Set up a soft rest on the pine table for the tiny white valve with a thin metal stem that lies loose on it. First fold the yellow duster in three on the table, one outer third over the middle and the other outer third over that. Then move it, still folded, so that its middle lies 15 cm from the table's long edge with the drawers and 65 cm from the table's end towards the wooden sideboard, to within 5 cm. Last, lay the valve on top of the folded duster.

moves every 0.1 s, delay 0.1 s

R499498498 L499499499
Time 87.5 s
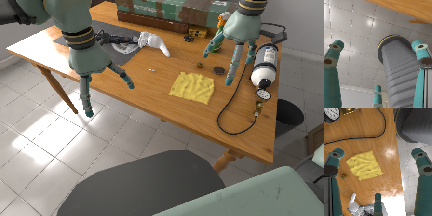C552 R553575351500600500405500469142t500418647i571541647m429541647e606504306 L458582327500600500595500531142t500582647i571459647m429459647e399524288

hold
hold
hold
R500499499
hold
hold
hold
hold
hold
hold
hold
L500499498
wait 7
R501498499501501500500
R504497500501502501500
R509496501501503502500
R513495502501504502500
R518495503502506503500e511503490
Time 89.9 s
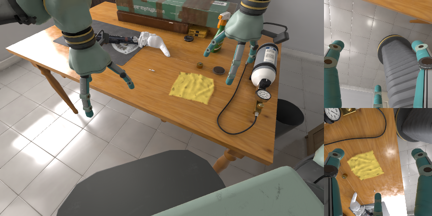C552 R554575352499600500405499470142t500418647i571541647m429541647e608504305 L458582327500600500595500531142t500582647i571459647m429459647e399524288

R521495503503507504500e514503487
R525495503503508505500e517506485
R528496503503509506500e520510484
R531497503503510507500e522513482
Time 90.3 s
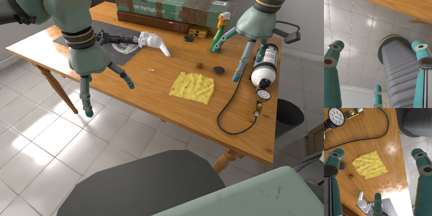C552 R561573353494600503403495478142t500418647i571541647m429541647e613506300 L458582327500600500595500531142t500582647i571459647m429459647e399524288

R532499503503511508500e523516481
R533502503503511509500e524520481
R533505502502511511500e525524481
R532509501502511512500e525528481
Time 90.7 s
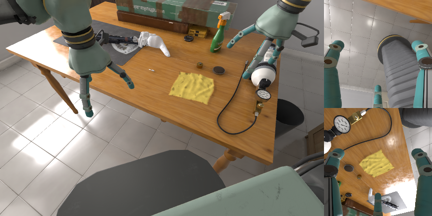C552 R572573355485599508402486490142t500418647i571541647m429541647e622512293 L458582327500600500595500531142t500582647i571459647m429459647e399524288

R530513501502510513500e524532481
R526517501502510513500e522537484
R521521502501509514500e519541488
R514525503501508515500e516544492
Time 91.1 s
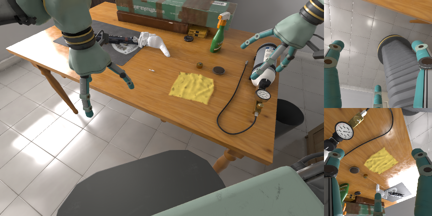C552 R582578357471595513405470502142t500418647i571541647m429541647e631523286 L458582327500600500595500531142t500582647i571459647m429459647e399525288

R507529505500506516500e513549496
R498532507500504516500e509552501
R489533508500502516500e505553507
R479534510500501516500e499553513
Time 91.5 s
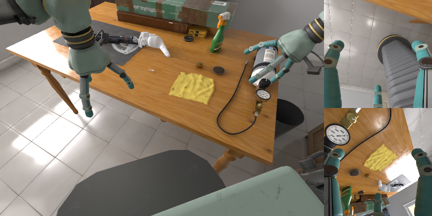C552 R585588360454587516413452510142t500418647i571541647m429541647e637540284 L457582327500600500595500531142t500582647i571459647m429459647e399525288

R468533513500499516500e494554519
R458531515500496515500e487555526
R447526517500494514500e480551534
R439521519501492513500e474545539
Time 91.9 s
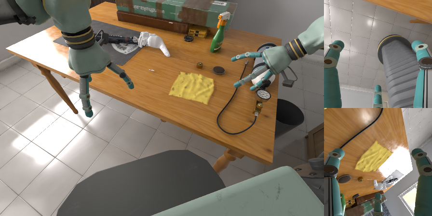C552 R575600364438577515423436510142t500418647i571541647m429541647e635558289 L457582327500600500595500531142t500582647i571459647m429459647e399525288

R431515519501490511500e469536543
R426509517502488510500e464529546
R421504515503486507500e460520548
R419499512505485505500e457512548
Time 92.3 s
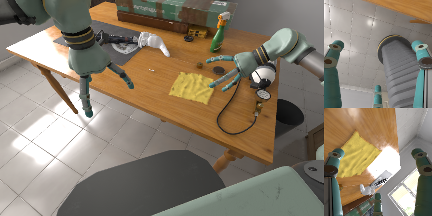C552 R552606370426567507433426501142t500418647i571541647m429541647e625571302 L457582327500600500595500531142t500582647i571459647m429459647e399525287

R418494509506484503500e454503548
R420490506507484501500e452494547
R424487503508484499500e451488544
R442490499513481492500e458478537
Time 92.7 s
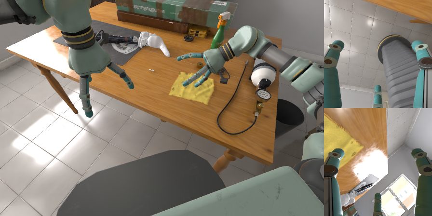C552 R524606374423563496438423484142t500418647i571541647m429541647e610573318 L458582327500600500595500531142t500582647i571459647m429459647e399524287

R466497495518477484500e466472529
R489502495522474478500e474467522
R502502497523474476500e479465517
R510499502522475475500
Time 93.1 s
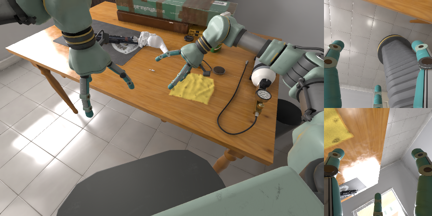C552 R509605373435575490436438454142t500418647i571541647m429541647e598565329 L458582327500600500595500531142t500582647i571459647m429459647e400524287

R514497505520477476500
R516493507518479476500e481465510 L499498499
R518491508516481477500e484465507
R520487510515483478500e486467505
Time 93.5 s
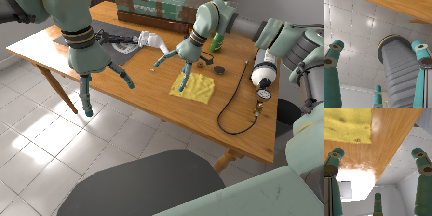C552 R514605375461592496441472424142t500418647i571541647m429541647e592552333 L458582327500600500595500531142t500582647i571459647m429459647e399524287

R521486510513485479500e486470504
R521485511512487481500e488472502
R519485510510489483500
R518484509509490485500
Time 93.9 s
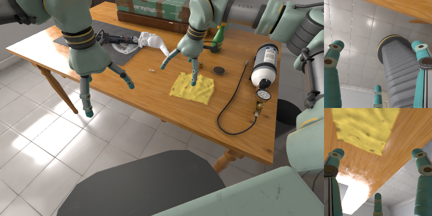C552 R522601379485599507454500411142t500418647i571541647m429541647e589541334 L458582327500600500595500531142t500582647i571459647m429459647e399524288

R516484507507492486500
R514486506506494488500
R511488505505495490500
R509491503503497493500
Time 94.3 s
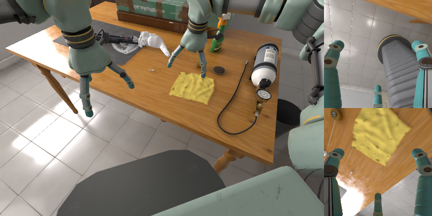C552 R529596383500599516465515408142t500418647i571541647m429541647e587534333 L458582327500600500595500531142t500582647i571459647m429459647e399524287

R505493502502498496500
R502496500501499498500
hold
R500498498
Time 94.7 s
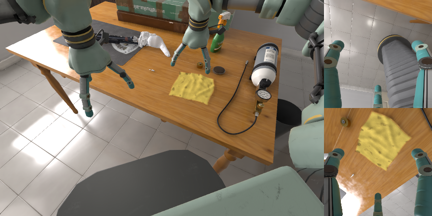C552 R532594384506598519469520407142t500418647i571541647m429541647e586531333 L458582327500600500595500531142t500582647i571459647m429459647e400524287

hold
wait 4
R499497498
hold
hold
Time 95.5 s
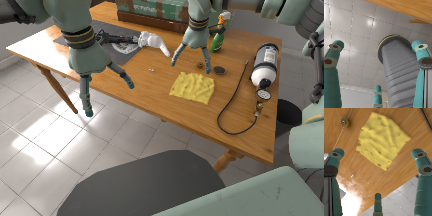C552 R532594384506598520469521407142t500418647i571541647m429541647e586531333 L458582327500600500595500531142t500582647i571459647m429459647e399524287

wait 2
R499501498 L499501498
R499507498e497507501 L499507498e500510501
R500515498e497516501 L499516499e500518501
R500524498e497525502 L500525499e501526501
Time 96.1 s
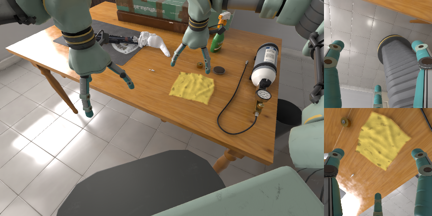C552 R531594384506598520469521407142t500418647i571541647m429541647e586531333 L458582327500600500595500531142t500582647i571459647m429459647e399525287

R500530499e497530502 L500531499e500531502
R499528499e497529502 L500529499e500530502
R500525499e497527502 L499525498e500527501
R499522498e497526502 L499522498e500525500
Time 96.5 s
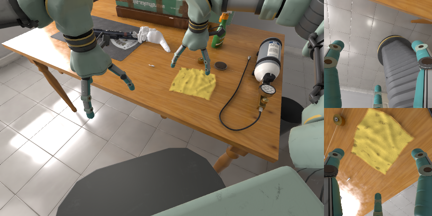C552 R532596384506598519469520407142t500418647i571541647m429541647e586532333 L458584327500600500595500531142t500582647i571459647m429459647e399526288

R500522498e497526501 L499522498e500525500
R499523498e497527502 L500524498e501527501
R500522499e497526501 L500523499e501526501
R499518499e496524501 L500519499e501523500
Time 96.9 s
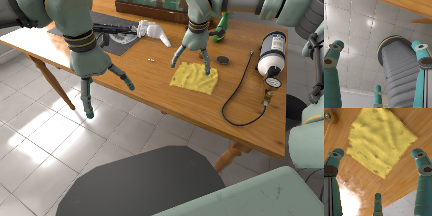C552 R532595384506598520469521407142t500418647i571541647m429541647e586532333 L458584327500600500595500531142t500582647i571459647m429459647e399525288

R500511499 L500511499e501517500
R499503499 Le501508500
hold
hold
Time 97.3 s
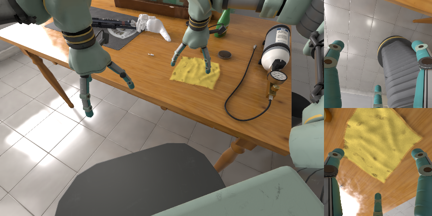C552 R532594384506598520469521407142t500418647i571541647m429541647e586531333 L458582327500600500595500531142t500582647i571459647m429459647e399524287

hold
L499500499
R500500499t500502500i498499500m502499500
R500509498t500505500i496498500m504498500
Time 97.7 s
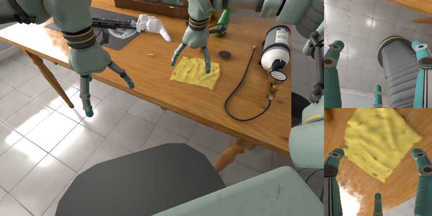C552 R531594384506598520469521407142t500418647i571541647m429541647e586531333 L458582327500600500595500531142t500582647i571459647m429459647e400524288

R500521498t500507500i494497500m506497500
R500532498t500511500i490494500m510494500
R500536499t500510500i491494500m510494500
R500532499t500508500i491495500m509495500
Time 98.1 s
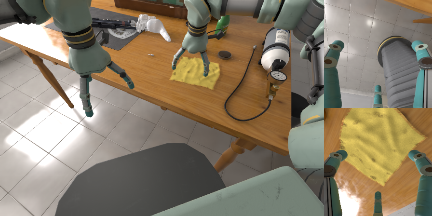C552 R532600384506598519469520407132t500426647i564537647m436537647e586534334 L458582327500600500595500531142t500582647i571459647m429459647e399524288

R499525498t500506500i497498500m503498500
R493515494501501500500t500503500i500501500m499500500
R485506489501502500500t500500501i492496501m508495501
R477501484500503500500t500496500i500500499m501500500
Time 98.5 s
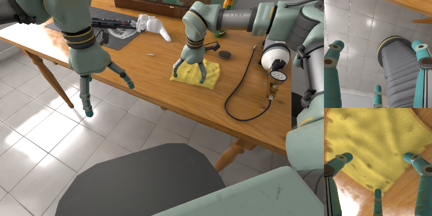C552 R531610384506598520469521407115t500435647i557533647m443533647e586540335 L458582327500600500595500531142t500582647i571459647m429459647e399524288

R474500481500504500500t500501500i496499500m503499500
R472500480500504500500t500515500i484492500m515492500
R473500480500504500500t500525499i471485498m527485497
R472500480500504500500t500499499i502502500m496503499
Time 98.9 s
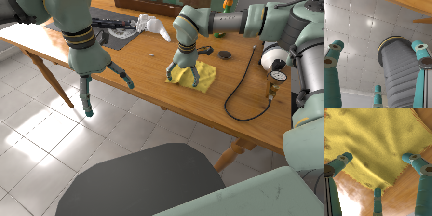C552 R523610378507598520465521409106t500437647i553529647m449529647e582540336 L458582327500600500595500531142t500582647i571459647m429459647e399524288

R473499480500504500500t500490499i513509499m486509499
R473499480500504500500i519511500m481512500
R476500481500504500500i513509499m489507499
R483500487i507506499m494504499
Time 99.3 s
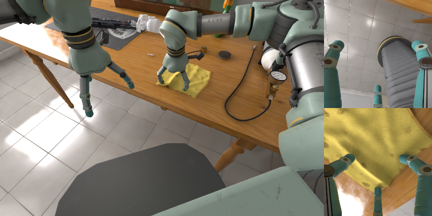C552 R514610371508598519461521410106t500438647i553529647m448530647e575540338 L458582327500600500595500531142t500582647i571459647m429459647e400524288

R491500492
R497500497i503504499
hold
Ri502502499
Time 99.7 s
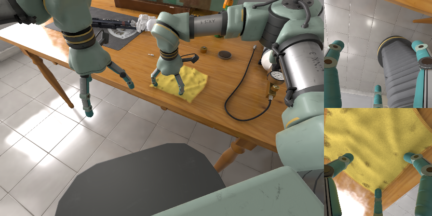C552 R510610368509598519459521411113t500437647i557533646m445532647e572540339 L458582327500600500595500531142t500582647i571459647m429459647e400524288

R500499499i501501499 L500499499t500497500i498501500m502501500
R500491500 L505503505t500495500i496503500m504503500
R500480503t500502500i498499500m500499500 L512509514500501500500t500493500i494504500m506504500
R501477516498500501500t500510500i489493501m510494500 L521517526500502500500t500489500i490506500m510506500
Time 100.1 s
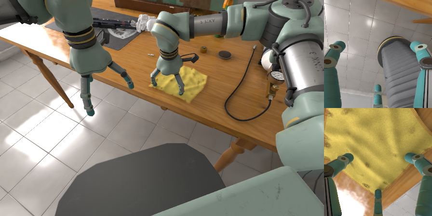C552 R510609368509598519459521411115t500437647i558534645m443533646e572539339 L459583328500600500595500531141t500578647i568461647m432461647e400525288

R503482532496500502500t500504500i492495502m507496501 L529522534500503500500t500490500i490505500m510505500
R504493547493501503500t500498500i497498501m502499500 L533525540501503500500t500492500i490505500m510505500
R505501556492501504500t500503500i494496500m505497500 L534526542501504500500t500494500i490505500m510505500
R505504555492501504500t500507500i491494500m510494500 L531525539t500495500i490506500m510506500
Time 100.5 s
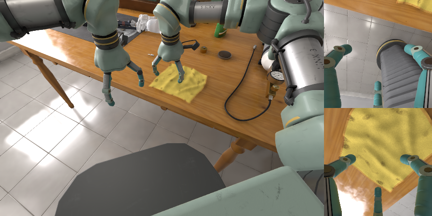C552 R510604380506599513458514410103t500440647i551530647m449530647e569537339 L468591341500600499596500528116t500567647i556467647m443467647e411529296

R504504550493500504500t500510500 L528522535501503500500t500494500i490506500m510506500
R504503544494500503500t500509500i490494498m510494498 L526519531501503500500t500493500i490506500m510506500
R503503537496501503500t500507500i490494494m510494493 L525519530501503500500t500492500i490506500m510506500
R502502531497501502500t500505500i490494491m510494490 L525519531501503499500t500492500i490506497m510506497
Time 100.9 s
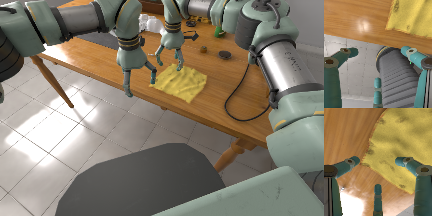C552 R511606397502600503457503410078t500451647i540523646m460523646e557541341 L478599353500600499597501524093t500559647i545474647m455474647e426535303

R502501521498501502500t500509494i488493488m511493488 L524519530t500492500i490506493m510506493
R501500511499500501500t500511490i490494491m510494492 L521516526501502500500t500492500i490506489m510506489
Rt500512488i491495494m510495495 L516512519t500492499i489506488m511506488
Rt500512491i492495498m509495499 L509506510t500489494i490506492m510506492
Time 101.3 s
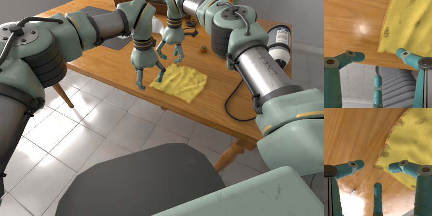C552 R512607405500600500457499410049t500462640i526515634m474515634e543545341 L486606364500600499598500522066t500549647i532482639m468482639e443541307

Ri495497499m505497499 Lt500488491i490506496m510506496
Rt500506498i495498500m504498500 Lt500488489i492505499m508505499
Rt500504499 Lt500487491i495503500m505503500
Rt500506499i498499500 Lt500490494i497502500m503502500
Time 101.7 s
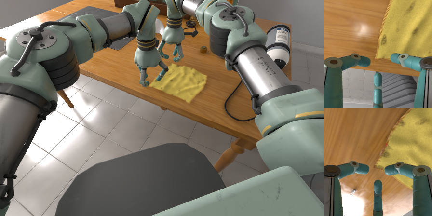C552 R512607405500600500457500410033t500473633i520511633m480511633e542545341 L488607366500600500598500521039t500535637i521488633m479488633e449543307

Rt500501499i496497498m504498498 Lt500492497
Rt500502498i493495496m507496496 Lt500495499
R501498495t500499500i500499500m501499500 L500497496t500496500
Rt500504499i498499499m502498499 L499497496t500497500
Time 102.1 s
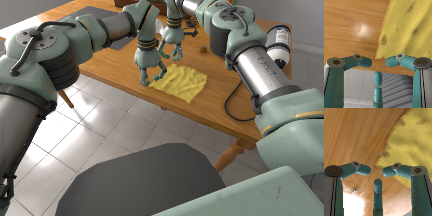C552 R512607405500600500457500410023t500476631i515508630m485509631e542545341 L488607366500600500598500521029t500525633i519489633m481489633e448543307

R501498495t500503501i504503502m496502502 L499497496t500496499i496502498m504502498
Lt500500499i499500500m501500500
Lt500499500
Li502499501m498499501
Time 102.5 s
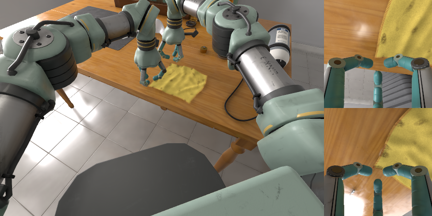C552 R512607405500600500457500410025t500479632i517510632m483510632e544545341 L488607366500600500598500522025t500522632i517490632m483490632e448542307

hold
R500505497 L499506498
R499515498 L498517498500501499500
R498522498 L498524499
R498522498 L498522499
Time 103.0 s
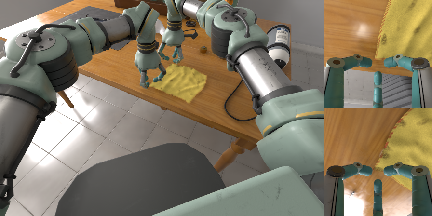C552 R512610405500600500456500410026t500479632i518511632m482510632e543546341 L488610366500600500598500521027t500522633i519489633m481489633e447544308

R499514498 L499514499
L499506498501500500500
hold
hold
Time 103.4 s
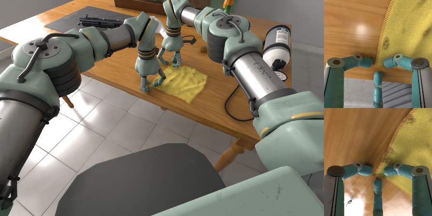C552 R512616405500600500456500410026t500479632i518511632m482510632e542550341 L488615366501600500598500521027t500521632i519489633m481489633e447548308

hold
Rt500501500 Lt500499500i499500500m501500500
Rt500505500i496498500m504498500 Lt500495500i495503500m505503500
hold
Rt500505500m504498500 Lt500496500
Rt500504500i496497500m504498500 Lt500496501i495503500m505503500
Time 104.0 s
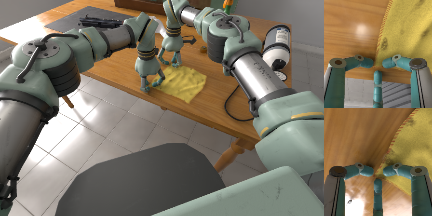C552 R512616405500600500457500410020t500483632i516510632m484509632e542550341 L487615366501600500598499521020t500518632i516491633m485491633e447548308

Rt500503500i496498500m504498500 Li495503500m505503500
Rt500503500i496498500m504498500 Lt500496500
Rt500504500i496498500m504497500 Lt500496500i495503500m505503500
Rt500504500i496497500m504497500 Lt500495500i495503500m505503500
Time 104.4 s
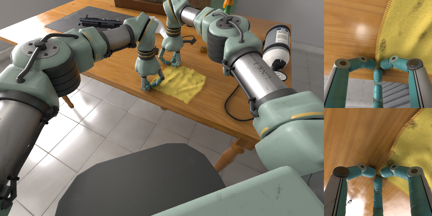C552 R511616405500600500457500410011t500487632i512507632m488507633e542550341 L487615366501600500598499521009t500514633i510494633m490494633e447548308

Rt500504500i496497500m504497500 Lt500495500i495503500m505503500
Rt500504500i496497500m505498500 Lt500495500i495503499m505503499
Rt500504500i496498500m505498500 Lt500497500i494503499m506503499
Rt500505500i496498500m505497500 Lt500497498i495503497m505502497
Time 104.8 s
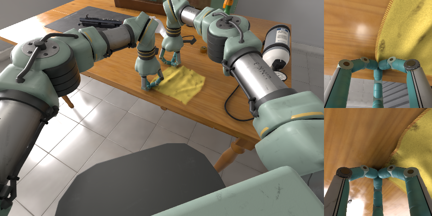C552 R512615405500600500457500410001t500491632i508504633m492504633e542550341 L487615366501600500598499521002t500510634i508496634m492496635e447548308

Rt500505500i495497500m505497499 Lt500494496i492505494m508504494
Rt500506499m506496498 Lt500492494i489506491m511506491
Rt500502499i497498499m502498498
Rt500505496i495497496m506496495
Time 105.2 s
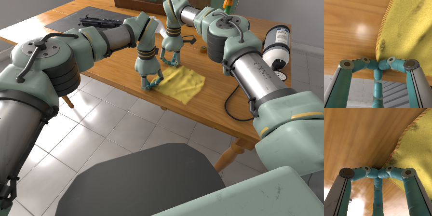C552 R512615405500600500456500410000t500494635i506504634m494504635e542550341 L487615366501600500598499521001t500509634i507496634m493496634e447548308

Rt500507495i492495494m509494493
Rt500509494i490494492m511493491
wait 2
R500497496 L500498498
R500493496 L500494498
R502488496 L502488497
R503482495 L503483496
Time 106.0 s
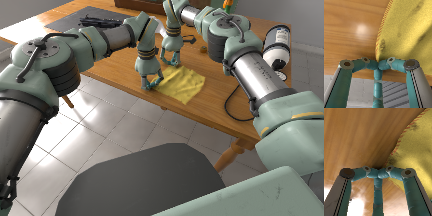C552 R512615405500600500457500410000t500494634i505503634m494504635e542550341 L487615366500600500598499521001t500509633i507496634m493496634e447548308

R504483494 L503483496
hold
hold
hold
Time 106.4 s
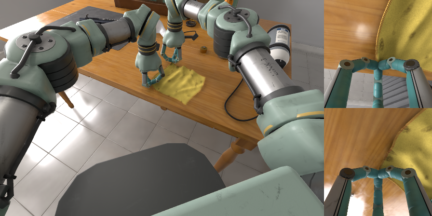C552 R513610405500600500456500410000t500494634i505503634m494504635e545546341 L489610365500600500598500521001t500509633i507496634m493496634e447545308

hold
hold
hold
R499498497
hold
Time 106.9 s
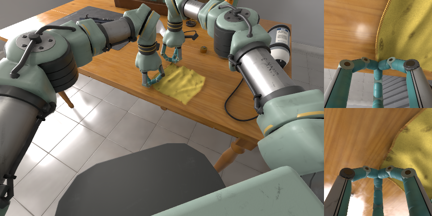C552 R513610404500600500457500410000t500494634i505503634m494504635e545546341 L489610365500600500598499521001t500509633i507496634m493496634e447545307

hold
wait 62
R501497497 L500497497
R505490494 L504490494
R510483490 L509483491
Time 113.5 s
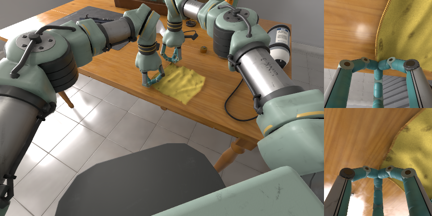C552 R512610405500600500457500410000t500494634i505503634m494504635e545546341 L489610365500600500598499521000t500509633i507496634m493497634e447544307

R516480486 L514480488
R519482484 L517482486
R520487484 L519488485
R520492484 L519493485
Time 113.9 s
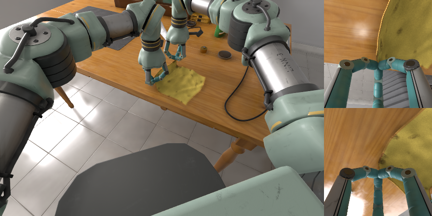C552 R517605401500600500457500410000t500494634i505503634m494504635e555542341 L493605362500600500598499521000t500509633i507496634m493497634e448541307

R520498484 L519498485
R519502485 L518502485
R517506486 L517506486
R516509487 L515510487
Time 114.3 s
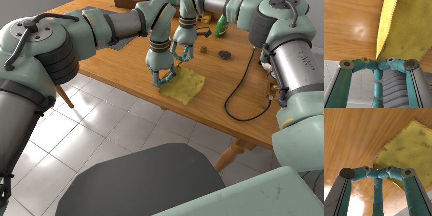C552 R524604397500600500457500410000t500494634i505503634m494504635e567540340 L500603358500600500598500521000t500509633i507496634m493497634e450539307

R513512489 L513512489
R512513490 L511514491
R509515492 L508515492
R507515493 L506516494e504518501
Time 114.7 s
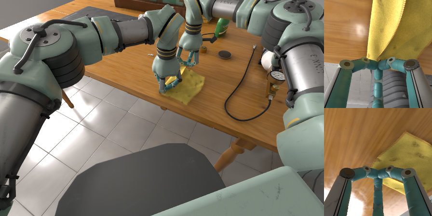C552 R529608393500600500457500410000t500494634i505503634m494504635e574542339 L505608354500600500598500521001t500509633i507496634m493497634e452542307

R504511495 L503511496e503515501
L501505497e503510501
Le502503500
hold
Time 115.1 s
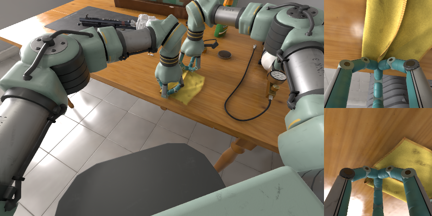C552 R531612392500600500457500410000t500494634i505503634m494504635e577544338 L507612353500600500598500521001t500509633i507496634m493497634e452546308

hold
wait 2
R499498500
R499498501 L499499499
hold
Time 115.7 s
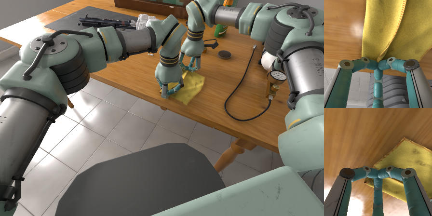C552 R531612392500600500456500410000t500494634i505503634m494504635e577544338 L507612353500600500598499521000t500509633i507496634m493497634e452546308

hold
L499498499
hold
hold
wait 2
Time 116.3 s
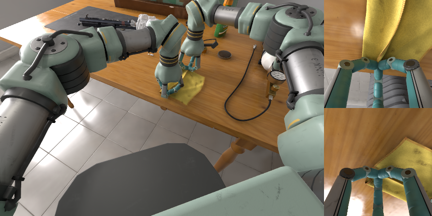C552 R531612392500600500457500410000t500494634i505503634m494504635e576544338 L506612353500600500598499521000t500509633i507496634m493497634e452546308

hold
hold
hold
hold
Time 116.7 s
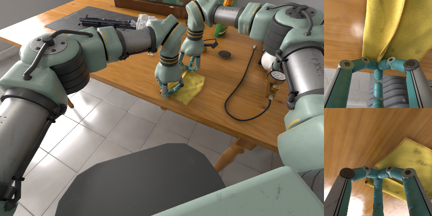C552 R531612392500600500457500410000t500494634i505503634m494504635e576544338 L506612353500600500598499521000t500509633i507496634m493497634e452546308

hold
hold
hold
hold
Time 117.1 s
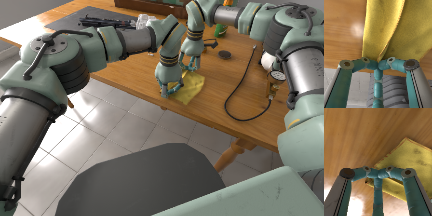C552 R531612392500600500457500410000t500494634i505503634m494504635e576544338 L506612353500600500598499521001t500509633i507496635m493497634e452546308

hold
hold
hold
hold
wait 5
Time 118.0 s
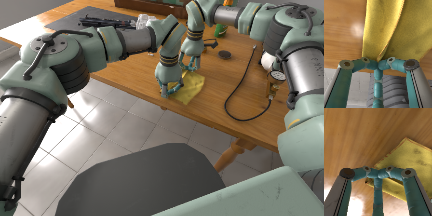C552 R531612392500600500457500410000t500494634i505503634m494504635e576544338 L506612353500600500598499521001t500509633i507496635m493497634e452546308

hold
hold
hold
hold
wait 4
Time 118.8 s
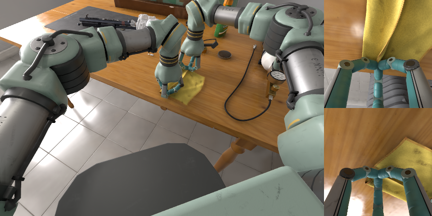C552 R531612392500600500457500410000t500494634i505503634m494504635e576544338 L506612353500600500598499521001t500509633i507496635m493497634e452546308

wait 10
Rm511493491
Rt500505495i493496494m508495493 Lt500495496i492505493m507503494
Rt500496498i502501497m499500496 Lt500502498i500501496m499499497
Rt500489498i509505498m491505497 Lt500508499i508496498m492494499
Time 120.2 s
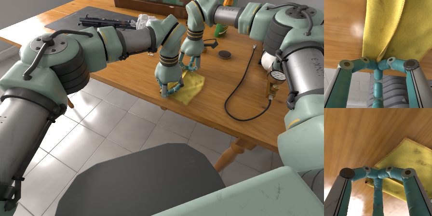C552 R531612392500600500457500410000t500494634i505503634m494504635e576544338 L506612353500600500598499521001t500509633i507495635m493497633e452546308

Rt500487499i511506499m489506498 Lt500510500i509495499m491493500
Ri510506501 Lt500509501i509495500m490493501
Lt500504500i505497500m495497500
Rt500499500i502501501 Lt500501500i502499500m498499500
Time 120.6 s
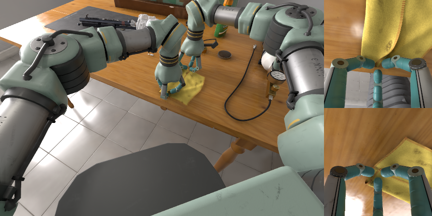C552 R531612392500600500457500410018t500482633i514508632m486508632e576544338 L506612353500600500598499521019t500518633i515491633m485491632e452546308

Rt500499500i501501500 Li501500500m499500500
Rt500491501i508504500m492505500 Lt500509500i508496500m492496500
R500497498t500495500i504502500m495503500 L500497498t500504500i504498500m496498500
R500492498t500492500i507504500m492504500 L500493498t500509500i507496500m493496500
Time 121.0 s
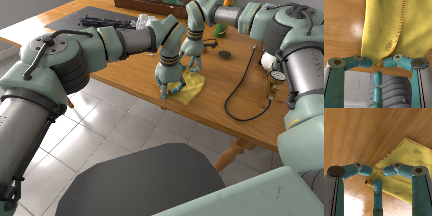C552 R531612392500600500457500410030t500477633i520511632m481511632e576544338 L506612353501600500598499521030t500523633i520489633m480489632e452546308

R500487498t500491503i511507507m488507507 L500487498t500509504i512493507m489493507
R499480499t500488507i512507508m488507508 L499480498t500513508i512493508m488493509
R499475498t500491507i506504503m495503503 L499475498t500509507i506496503m494497503
R505479494t500498500i500500498m500500498 L505480494t500501499i500500497m500500497
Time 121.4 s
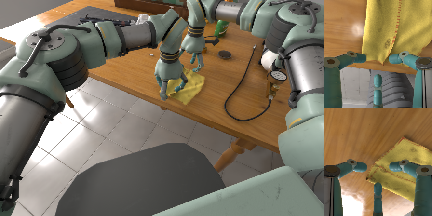C552 R531608392500600500456500410055t500465638i531518639m469518639e576542338 L507608353500600500598499521056t500535638i531482639m469482639e452544307

R514489488t500503495i500500498m501500498 L514490487500501500500t500496495i500500498m500500498
R526500479t500509493i494496495m507496495 L527500478500503500500t500491493i493504495m506503495
R535505473t500508496i495497496m505497496 L536504472500504500500t500493496i495503496
R535505472t500509498i491494496m510494496 L538505471500504500500t500491498i490506496m510506496
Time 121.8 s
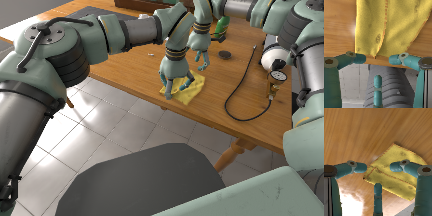C552 R537605388500600500457500410047t500469634i528516635m472516635e582539336 L513605349501600500598499519048t500530634i528484635m472484635e455541307

R530504476i492495499m506497499 L532504474500504500500i492505499m508505499
R518502484t500504500i495497500m505497500 L520503483i495503500m505503500
Rt500503500i496498500m503498500 L509501491t500497500i497502500m504502500
R501499496t500504499i499500499m501499499 Lt500496499i499500499m501500499
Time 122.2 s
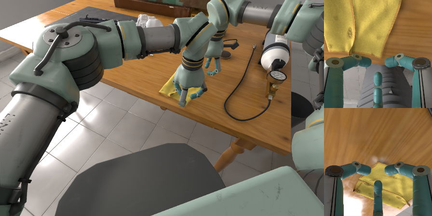C552 R546607381500600501456500410031t500476633i520511633m480512633e595541331 L523607341500600500599500515030t500523633i520489633m480489633e461541307

R500499498t500499500i499500500m501499500 Lt500501500i499500500m501501500
Rt500500499i497498498m503498498 Lt500500499i497501499m503502499
Rt500499500i499500500m500500501 Lt500501500i499500500m501500500
Rt500502499i497498499m502499499 Lt500498500i498501499m502501499
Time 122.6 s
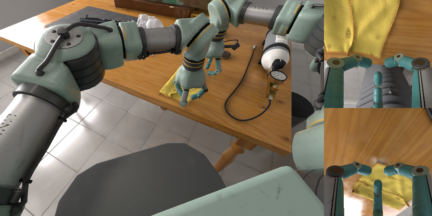C552 R547607381500600500457500410027t500477632i518510632m482510632e596541330 L523607341500600500599500515027t500522632i518489632m482490632e461542306

R499501499t500504498i495497497m505497497 L499502498t500499500i501500500m499499500
R500511500t500501501i501500501m500500501 L500511498
R500520501500500499500m499501501 L500520498
R501523500 L501523499500500501500t500500501
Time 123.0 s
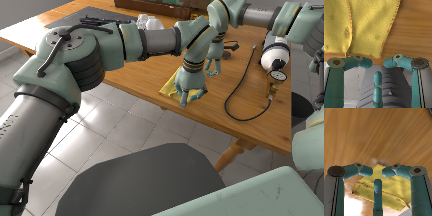C552 R547609381500600500457500410022t500480632i516509631m484509631e596541330 L524609341501600500599499515026t500521632i518489632m482489632e461542307

R500518500 L500518499
L500510498
R499503498
R499499498
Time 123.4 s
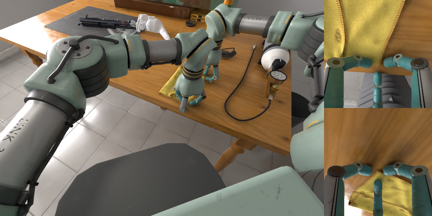C552 R547615381501600500456500410026t500479633i518510633m482511632e595545331 L524615341500600500599500515027t500521633i519489632m482489632e462547307

hold
Rt500502500i498499500m501499500 Lt500498500i499500501m501501501
Rt500506500i495498500m504498500 Lt500495500i496502501m504502501
Lm504502500
Rt500505500i495497500m504498500 Lt500495500i496502501m505503500
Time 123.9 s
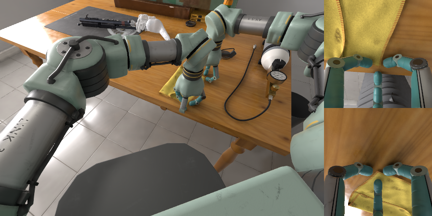C552 R547615381501600500456500410023t500481633i517510633m483510632e595545331 L524615341500600500599500515024t500519633i518490632m482490633e462547307

Rt500504500i495497500m504497500 Lt500496499i496502500m505503499
Rt500504500i495497500m504497500 Lt500496500i496502500
Rt500504500i495497500m504497500 Lt500496500i496502500m505503500
Rt500505500i495497500m504498500 Lt500496500i496502500
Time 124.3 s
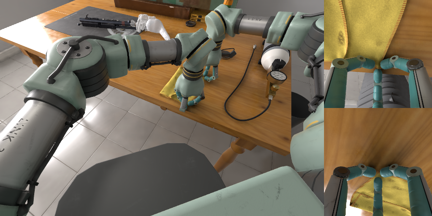C552 R547615381501600500456500410011t500487633i511506633m487507633e595545331 L524615341500600500599500515012t500514633i513493632m488493632e462547307

Rt500505500i495497499m504498500 Lt500495500i496502500m504503500
Rt500505500i495497499m504498500 Lt500495500i496502500m504503500
Rt500505499i495497499m504497500 Lt500495500i496502500m505503500
Rt500506499i494497499m505497500 Lt500495499i496503500
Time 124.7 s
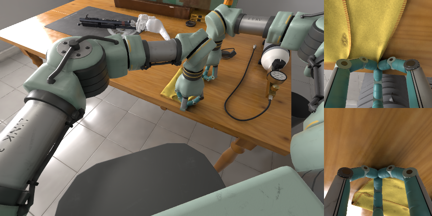C552 R547615381501600500456500410001t500492633i507504634m491505633e595545331 L524615341500600500599500515003t500509633i509495632m492495633e462547307

Rt500506499i498499498m501500499 Lt500499499i498502500m506504499
Rt500502498i496498497m502499498 Lt500496497i497502497m504503496
Rt500505496i493496494m506496495 Lt500494495i494504495m507504494
Rt500506495i490493492m509494494 Lt500491494i491505493m509506492
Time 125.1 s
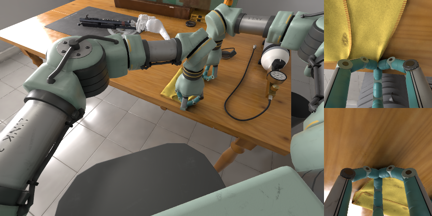C552 R547615381501600500456500410000t500495634i507505635m491506634e595545331 L524615341500600500599500515002t500509634i509495634m493496635e463547307

Rt500507495i489493492m510494493
R499497499 L499496499
R499493500 L499492500m508505494
R497487500 L497487501
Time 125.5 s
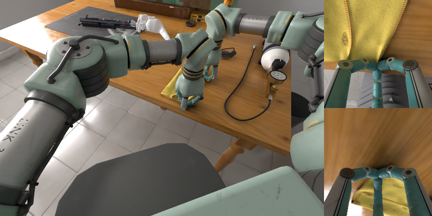C552 R547615381501600500456500410000t500495634i506504635m492504633e595545331 L524615341500600500599500515000t500508633i506495632m495496633e463547307

R496482501 L496483501
R496484500 L496484500
hold
R499496499
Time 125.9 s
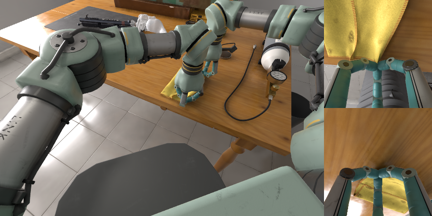C552 R546610382501600500457500410000t500495634i506504635m492504633e594543331 L523610342500600500599500515000t500507633i506495632m495496633e462544307

hold
hold
hold
R494490502 L494490501
R489482505 L489482505
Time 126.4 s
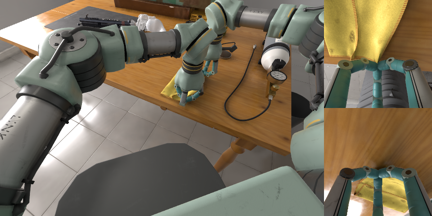C552 R546610382501600500456500410000t500495634i506504635m492504633e594542331 L523610342500600500599500515000t500507633i506495632m495496633e462543307

R482478509 L483478508
R479481510 L480481510
R478487512 L479487511
R477492512 L478492511
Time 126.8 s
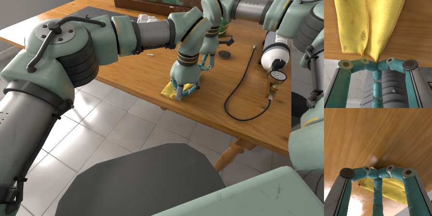C552 R541604385501600500456500410000t500495634i506504635m492504633e589539333 L518604344500600500599500515000t500507633i506495632m495496633e458539307

R478497512 L478497511
R478501511 L479501511
R480505510 L481506510
R481509510 L483509509
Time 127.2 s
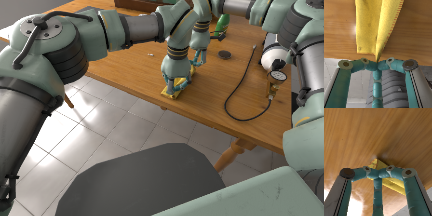C552 R534603389501600500456500410000t500495634i506504635m492504633e580539336 L511603349500600500599500515000t500507633i506495632m495496633e454538307

R484512508 L485512507
R486514507 L487514506
R489515505 L489516504
R491515504 L492516503
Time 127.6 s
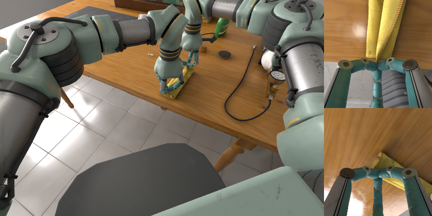C552 R528607393501600500456500410000t500495634i506504635m492504633e573541339 L506607352500600500599500515000t500507633i506495632m495496633e451541307

R495511501 L494511502
L497505500
hold
hold
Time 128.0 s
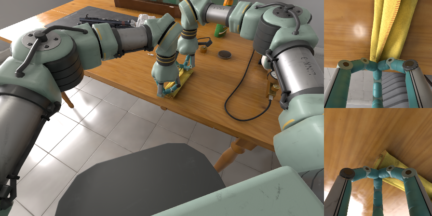C552 R526612394501600500456500410000t500495634i506504635m492504633e570544340 L503612353500600500599500515000t500507633i506495632m495496633e450544307

hold
hold
R499499500t500506495i491494492m508496494 L498499499t500494496i495505496m505504495
R498498500t500502497i495496495m505497497 L497499500t500498498i498503498m502502497
R496497501t500490499i506503498m495503499 L496498501t500509499i508497500m491496499
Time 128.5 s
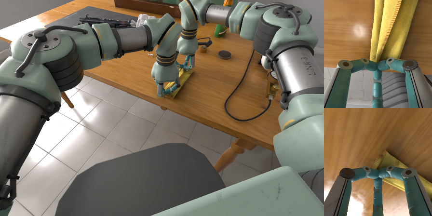C552 R526612394501600500456500410000t500495634i506504635m492504633e570544340 L503612353500600500599500515000t500507633i506495632m495496633e450544307

R494496501t500496499i502501498m500501499 L494496501t500504500i503500501m495499500
R492491503t500488500i510506499m492506500 L492491502t500512500i511495501m488494501
R491486503t500497500i504502500m497502501 L491486503t500504500i504498501m495498501
R491478503t500489500i510506500m490505500 L491479504t500511500i510494500m490494500e498494499
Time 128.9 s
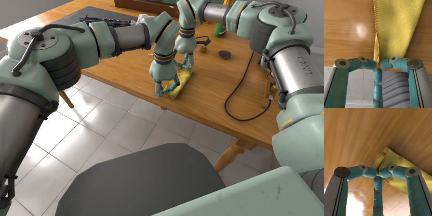C552 R524610395501600500456500410011t500486633i512507632m489507632e568544340 L501610354500600500599500515014t500516633i513492633m487493633e449543307

R492475502500501500500t500497500i503502500m497502500 L491474501t500502500i503499500m497498500
R493478497501504502500t500489501i509505500m491505500 L486474494t500510501i509495500m491495500
R493486491501508504500t500498500i502501500m497502500 L479477485t500502500i503499500m498498500
R492491484502512507500t500490501i509505500m491505500 L468477476t500510500i509495500m491495500
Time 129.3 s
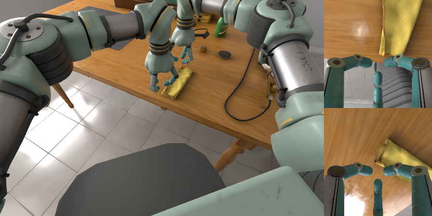C552 R521604396500600500454500411028t500477633i519511633m482511633e564540340 L498602354500600500599500515031t500524633i520489633m480489633e446539307

R489493480502516509500t500499499i502501500m498501500 L460475470t500501499i502499500m498499500
R488493477502518510500t500491501i509505502m491505502 L454474467t500507501i508495503m491495503
R487492476502519510500t500498500i502501500m498501500 L451476466t500505502m494497502
R487492476503520510500t500493502i508505505m491505505 L449479466t500509508i512493512m488493512
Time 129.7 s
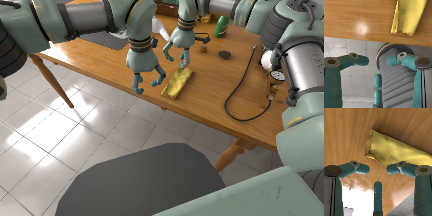C552 R517601389490599504438496421042t500471633i525514633m475514633e573541339 L484594344500600501599500515044t500530633i526485634m474485634e429532303

R487492476503520510500i504502502m496502502 L448482467t500508507i505497504m495497504
R487492476502520511500t500492507i511506511m489506511 L447485467t500510510i509494509m491494510
R488492477502519510500t500493507i504502503m497502503e518506494 L448486469t500505503i501500500m500500501
R490493481502516509500t500489510i509506509m491505509e514504495 L455488473t500507505i508496505m492496505
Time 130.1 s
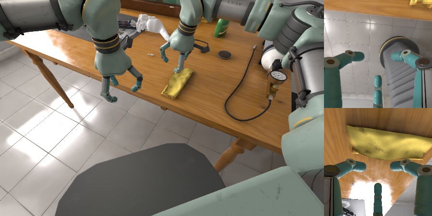C552 R513599382479597511422490438059t500464638i533519640m467519640e582543336 L466588333500600501599500515067t500541643i536479643m464479643e410527295

R492494485501512507500t500483507i513508505m487508505 L465490478t500509502i509495503m492495503
R495496491t500481504i520512505m480512505 L479493486t500510502m491495503
R498498495500503502500t500478501i519511501m481511501 Lt500507501i505497501m495497501
Rt500485500i513507500m487507500
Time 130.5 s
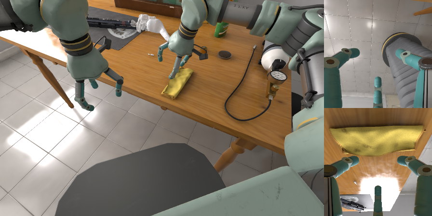C552 R510597378474595515415485449096t500445647i549528647m451528647e587544335 L455585326500600500599500515086t500550646i545474647m456474647e397525286

hold
hold
hold
R499500499
R500508499
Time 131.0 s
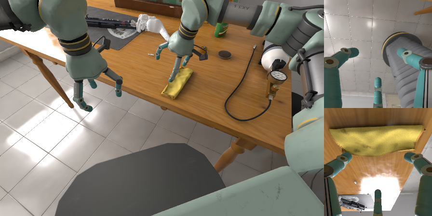C552 R510597377473595515415484449118t500433647i558533647m442533647e588544335 L455585326500600500599500515089t500553647i545474647m455474647e397525286

R501516499
R502521498
R502521498
R501519498
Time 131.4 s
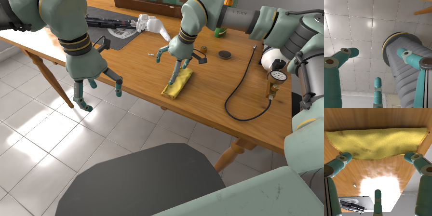C552 R510602377473595515415485449118t500433647i558533647m442533647e588547335 L455585326500600500599500515089t500553647i545474647m455474647e397525286

R499516500500501500500
R493510505500505500500
R485504511500509500500
R477500516500514500500
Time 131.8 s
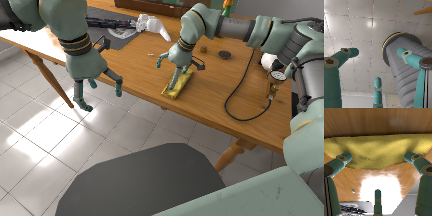C552 R510608378474595516414484451118t500433647i558533647m442533647e588551335 L455585326500600500599500515089t500553647i545474647m455474647e397525286

R473498519501517499500
R471498521501518499500
R471498522501518500500
R471498522500518500500
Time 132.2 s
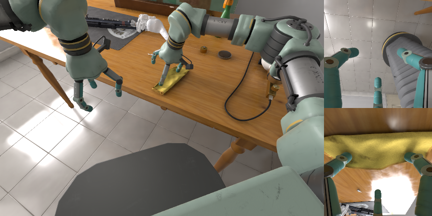C552 R502609385478595520407485467118t500433647i558533647m442533647e577551339 L455585326500600500599500515089t500553647i545474647m455474647e397525286

R471499522501519500500
R470498521501518500500
R470499521501517500500
R470498521501516500500
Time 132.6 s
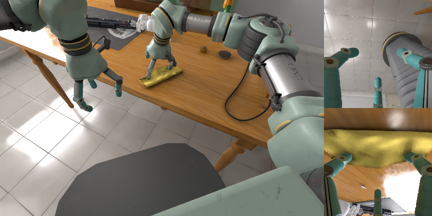C552 R492609393483595525402485489118t500433647i558533647m442533647e562551341 L455585326500600500599500515089t500553647i545474647m455474647e397525286

R470499521501516500500
R471498521501516500500
R471499521501515500500
R473499520501514500500
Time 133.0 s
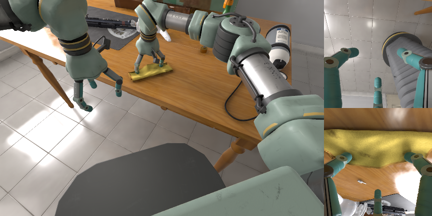C552 R481609401488595528401485508118t500433647i558533647m442533647e545551342 L455585326500600500599500515089t500553647i545474647m455474647e397525286

R476499517501512500500
R485498510501509500500
hold
hold
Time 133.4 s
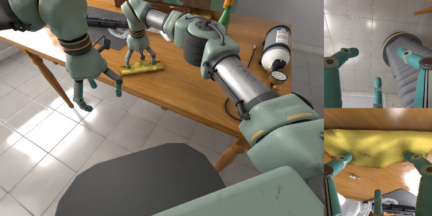C552 R473609407492595529404485523118t500433647i558533647m442533647e526551338 L455585326500600500599500515089t500553647i545474647m455474647e397525286

hold
hold
hold
Ri499500500
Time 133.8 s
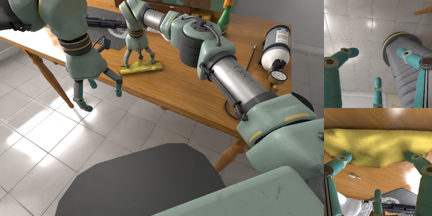C552 R472609407493595530404485524118t500433647i558533647m442533647e524551337 L455585326500600500599500515089t500553647i545474647m455474647e397525286

hold
R502499497
hold
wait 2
R501488498
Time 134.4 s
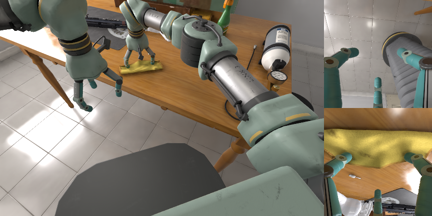C552 R472609407493595530404485524118t500433647i558534647m442533647e525551338 L455585326500600500599500515089t500553647i545474647m455474647e397525286

R502478499500499500500t500504500i496498500m504498500
R506473503502497500500t500505500i496497500
R511478508503493499500t500509500i493495500m508496500
R518488516505489499500t500510500i490494500m511494500
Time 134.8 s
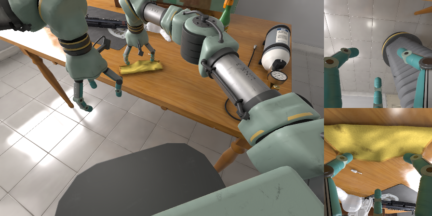C552 R473604408493595530404485523112t500436647i555532647m444532647e525548337 L455585326500600500599500515089t500553647i545474647m455474647e397525286

R522496522507486499500i489494500m510494500
R525502525508485499500t500506500i489494500m510494500
R524503524509484498500t500505500i489494498m510494498
R523502522508486498500t500505500i490494494m510494495
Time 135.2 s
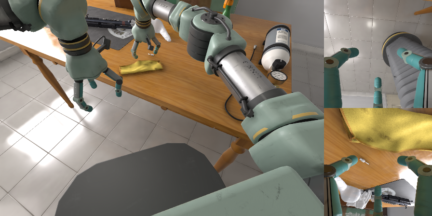C552 R479601415489593536401485507089t500446647i544526646m455526647e530548339 L455585326500600500599500515089t500553647i545474647m455474647e397525286

R519502518507488498500t500507500i490494491m511494491
R513501511504492499500t500509498i489493488m512493488
R506500504502496500500t500512493i490494491m510494491
Rt500512490i490494495m509495495
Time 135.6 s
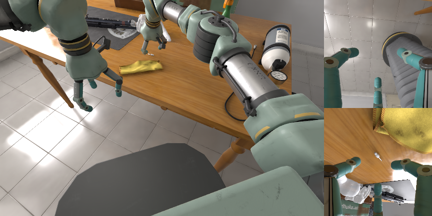C552 R486602423485590541401487491063t500453646i531518638m469518638e534550340 L455585326500600500599500515089t500553647i545474647m455474647e397525286

Rt500512488i492496498m508496498
Rt500511492
hold
Rt500506499
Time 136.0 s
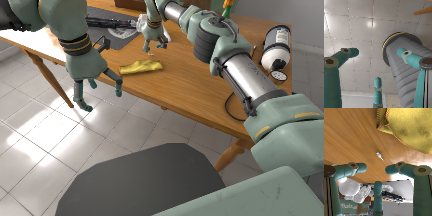C552 R486602424484590541401487490037t500469634i521512633m479512633e534550340 L455585326500600500599500515089t500553647i545474647m455474647e397525286

Rt500501501
R500498496t500501499i494496497m506496497
Rt500503499i500499500m500499500
Rt500505498i496497498m504497498
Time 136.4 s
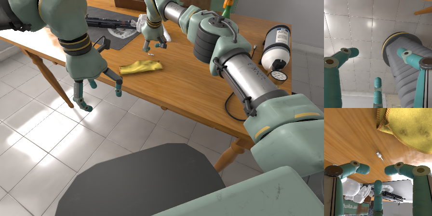C552 R486602424484590541401487490031t500473633i519511632m481511632e534550340 L455585326500600500599500515089t500553647i545474647m455474647e397525286

Rt500503500i503502501m497502501
Ri502502501
hold
R502504497
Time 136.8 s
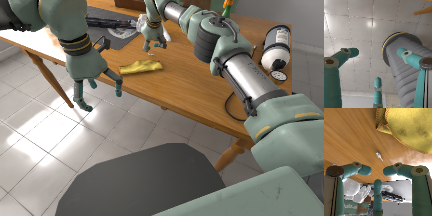C552 R486602424484590541401487490027t500477632i518511632m482511632e534550340 L455585326500600500599500515089t500553647i545474647m455474647e397525286

R502514498
R502521498501500501500
R502523499
R502520498
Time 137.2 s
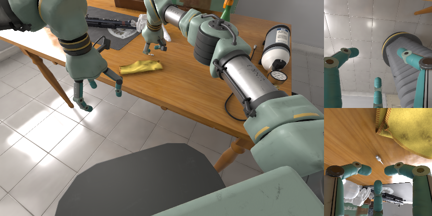C552 R486606424484590541401487490030t500477632i519512632m480512632e535553340 L455585326500600500599500515089t500553647i545474647m455474647e397525286

R501516498
R501511497
hold
hold
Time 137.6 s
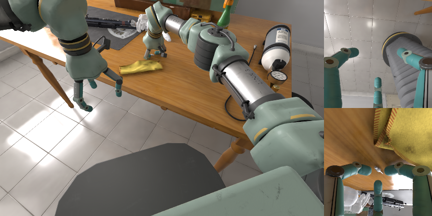C552 R486613424483589542401486490030t500477632i519512632m480512632e535557340 L455585326500600500599500515089t500553647i545474647m455474647e397525286

hold
R501499498t500505500i496497500m504498500
R501500498
Rt500505500m504498500
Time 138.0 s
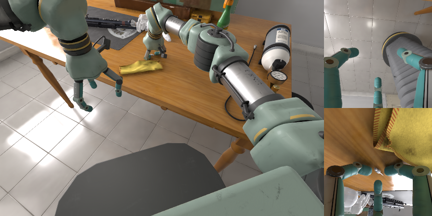C552 R486614424483589542401486490026t500479632i518511632m481511632e535557340 L455585326500600500599500515089t500553647i545474647m455474647e397525286

R501500497t500504500i496497500m504497500
R501501497t500503500m504497500
Rt500503500i496497500
R501501498t500504500i497497500m504498500
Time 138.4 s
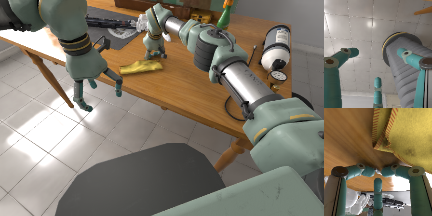C552 R486614424483589542401486490016t500484633i513508632m486508632e535557340 L455585326500600500599500515089t500553647i545474647m455474647e397525286

Rt500504500i497497500m504498500
Rt500504500i497497501m504498500
Rt500504500i497498501m504498500
R501498498t500499500i501500500m504498500
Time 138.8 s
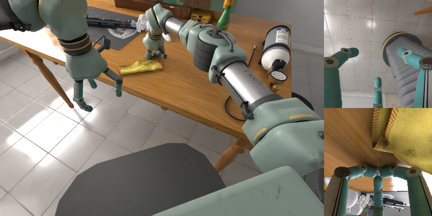C552 R486614424483589542401486490008t500488633i510507633m490506632e535557340 L455585326500600500599500515089t500553647i545474647m455474647e397525286

R501496498m504498500
R501493498t500502498i498498498m501499499
R501489497t500505498i495496497m502498497
R501484497i495497498m501499498
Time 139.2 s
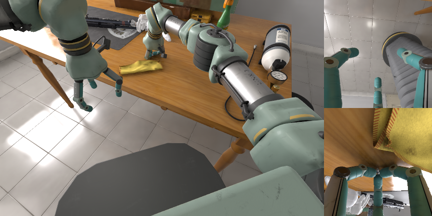C552 R486613424483589542401486490005t500488633i510507633m493504632e535557340 L455585326500600500599500515089t500553647i545474647m455474647e397525286

R501481497t500503499i496496498
R500479497t500503498i498495498
R500479497
R501484497
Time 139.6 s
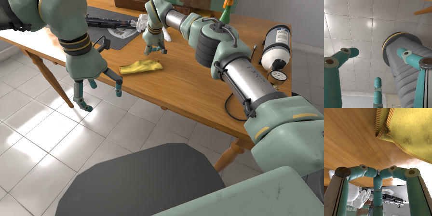C552 R486607424483589542401486490004t500488633i508508633m494503631e536554340 L455585326500600500599500515089t500553647i545474647m455474647e397525286

R501490498
hold
hold
hold
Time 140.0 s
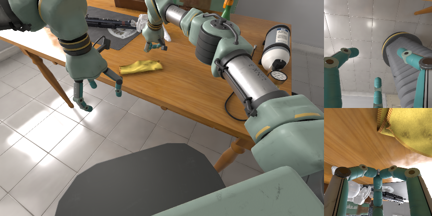C552 R486604424483589542401486490004t500488633i508508633m494503631e536552340 L455585326500600500599500515089t500553647i545474647m455474647e397525286

R496499486498500499500
R492498474496500498500
R487498461493500497500
R484497455491500497500
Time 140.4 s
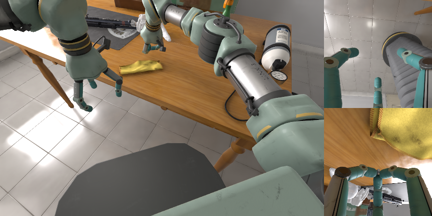C552 R484605419485591539401487490004t500488633i508508633m494503631e537551340 L455585326500600500599500515089t500553647i545474647m455474647e397525286

R483498452490500496500
R483499453490500496500
R486503461491500497500t500504497i499494498
R489507471493500498500t500505497
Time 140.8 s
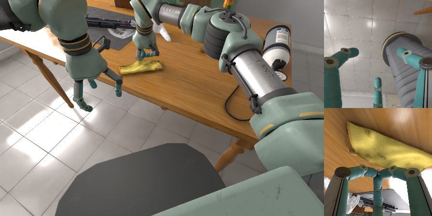C552 R479605403489595529401491492004t500488633i508508633m494503631e540548341 L455585326500600500599500515089t500553647i545474647m455474647e397525286

R494512482t500504497
R497515490t500503498
R500516495499500500500
R501516498
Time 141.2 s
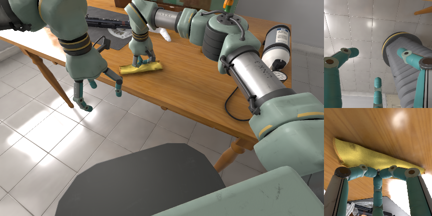C552 R477609397490596525401492492004t500488634i508507633m494503631e540549341 L455585326500600500599500515089t500553647i545474647m455474647e397525286

R501511498t500504497i499495498
hold
Rt500504498i497497497
hold
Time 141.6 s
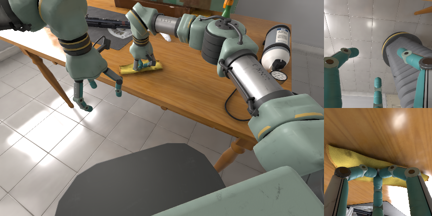C552 R477613397490597524401492492004t500488633i509506633m494503631e540552341 L455585326500600500599500515089t500553647i545474647m455474647e397525286

hold
Ri496496497
hold
R500499500
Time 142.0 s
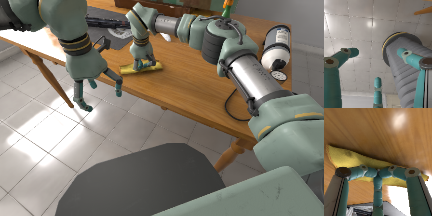C552 R477613397490597524401492492004t500489633i509507633m494503631e540552341 L455585326500600500599500515089t500553647i545474647m455474647e397525286

R500499501
hold
hold
hold
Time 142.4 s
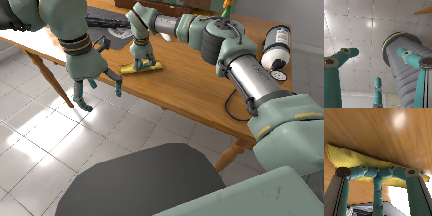C552 R477613397490597524401492492003t500489633i509507633m494503631e539552341 L455585326500600500599500515089t500553647i545474647m455474647e397525286

Rm501500500
Rt500502498i499497498m499501501
R501498498t500497499i503500499m495503502
Rt500495499i506501499m492505502
Rt500494500m491505502
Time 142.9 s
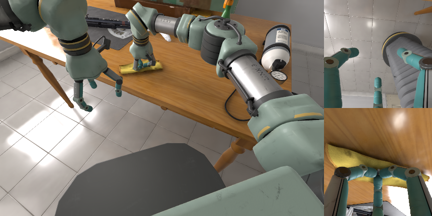C552 R477613397490597524401492492006t500488633i510507633m492504631e539552341 L455585326500600500599500515089t500553647i545474647m455474647e397525286

R500498499t500496500i504502500m494503501
Rm497502500
hold
Rt500497500i503502500m497502500
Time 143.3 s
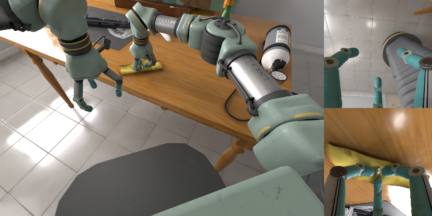C552 R476613397490597524401492492018t500483633i514508632m485508633e539552341 L455585326500600500599500515089t500553647i545474647m455474647e397525286

Rt500494500i506503500m495503500
R501497498t500496500i504502500m497502500
R501496498t500492500i508504500m493504500
R501494499t500497500i503502500m497502500
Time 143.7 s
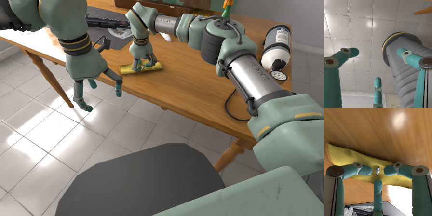C552 R476613397490597524401492492028t500478633i519511632m481511633e539552341 L455585326500600500599500515089t500553647i545474647m455474647e397525286

R501491499t500490500i509505501m491505501
R500487499t500498500i502501500m498501500
R501477498t500493502i508505504m491505504
R503468496t500495503i505503503m495503503
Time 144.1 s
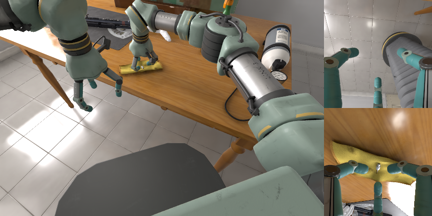C552 R477610397490597524401492492042t500471633i525514633m475514633e539550341 L455585326500600500599500515089t500553647i545474647m455474647e397525286

R512459488t500491509i512507512m488507512
R521454479t500492508i504503504m496502504
R530454472t500489510i509505509m491505509
R533456469t500497502i500500501m499500500
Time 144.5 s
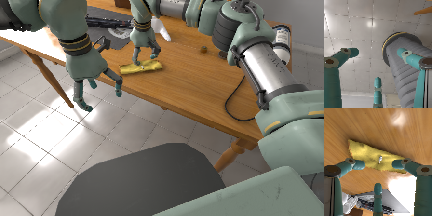C552 R481596393490596525401492492062t500461641i534520642m466520642e545542341 L455585326500600500599500515089t500553647i545474647m455474647e397525286

R530464472t500492504i508504505m492504505
R523471477t500491501i508505502m492505502
R514483486t500490502
R506491493
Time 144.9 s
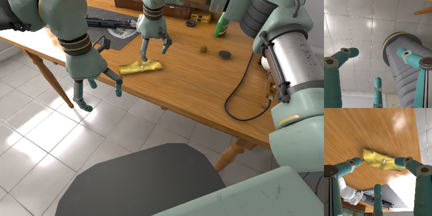C552 R491584385490596525401492492081t500451646i542524646m458524646e559534340 L455585326500600500599500515089t500553647i545474647m455474647e397525286

Ri502501500
hold
hold
hold
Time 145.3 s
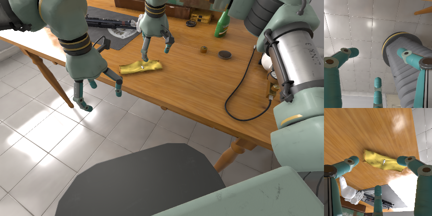C552 R492583384490597524401492492088t500448647i545526646m455526646e561532339 L455585326500600500599500515089t500553647i545474647m455474647e397525286

hold
hold
hold
hold
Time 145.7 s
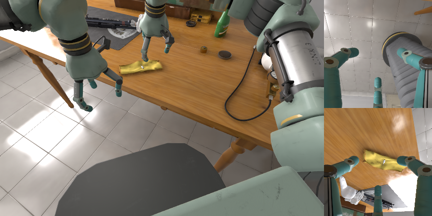C552 R492583384490597524401492492088t500448647i545526646m455526646e561532339 L455585326500600500599500515089t500553647i545474647m455474647e397525286

hold
hold
hold
hold
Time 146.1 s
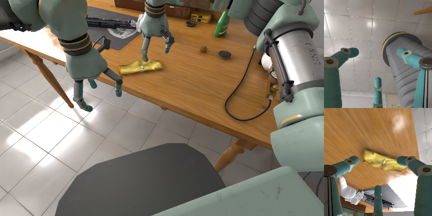C552 R492583384490597524401492492088t500448647i545526646m455526646e561532339 L455585326500600500599500515089t500553647i545474647m455474647e397525286

done
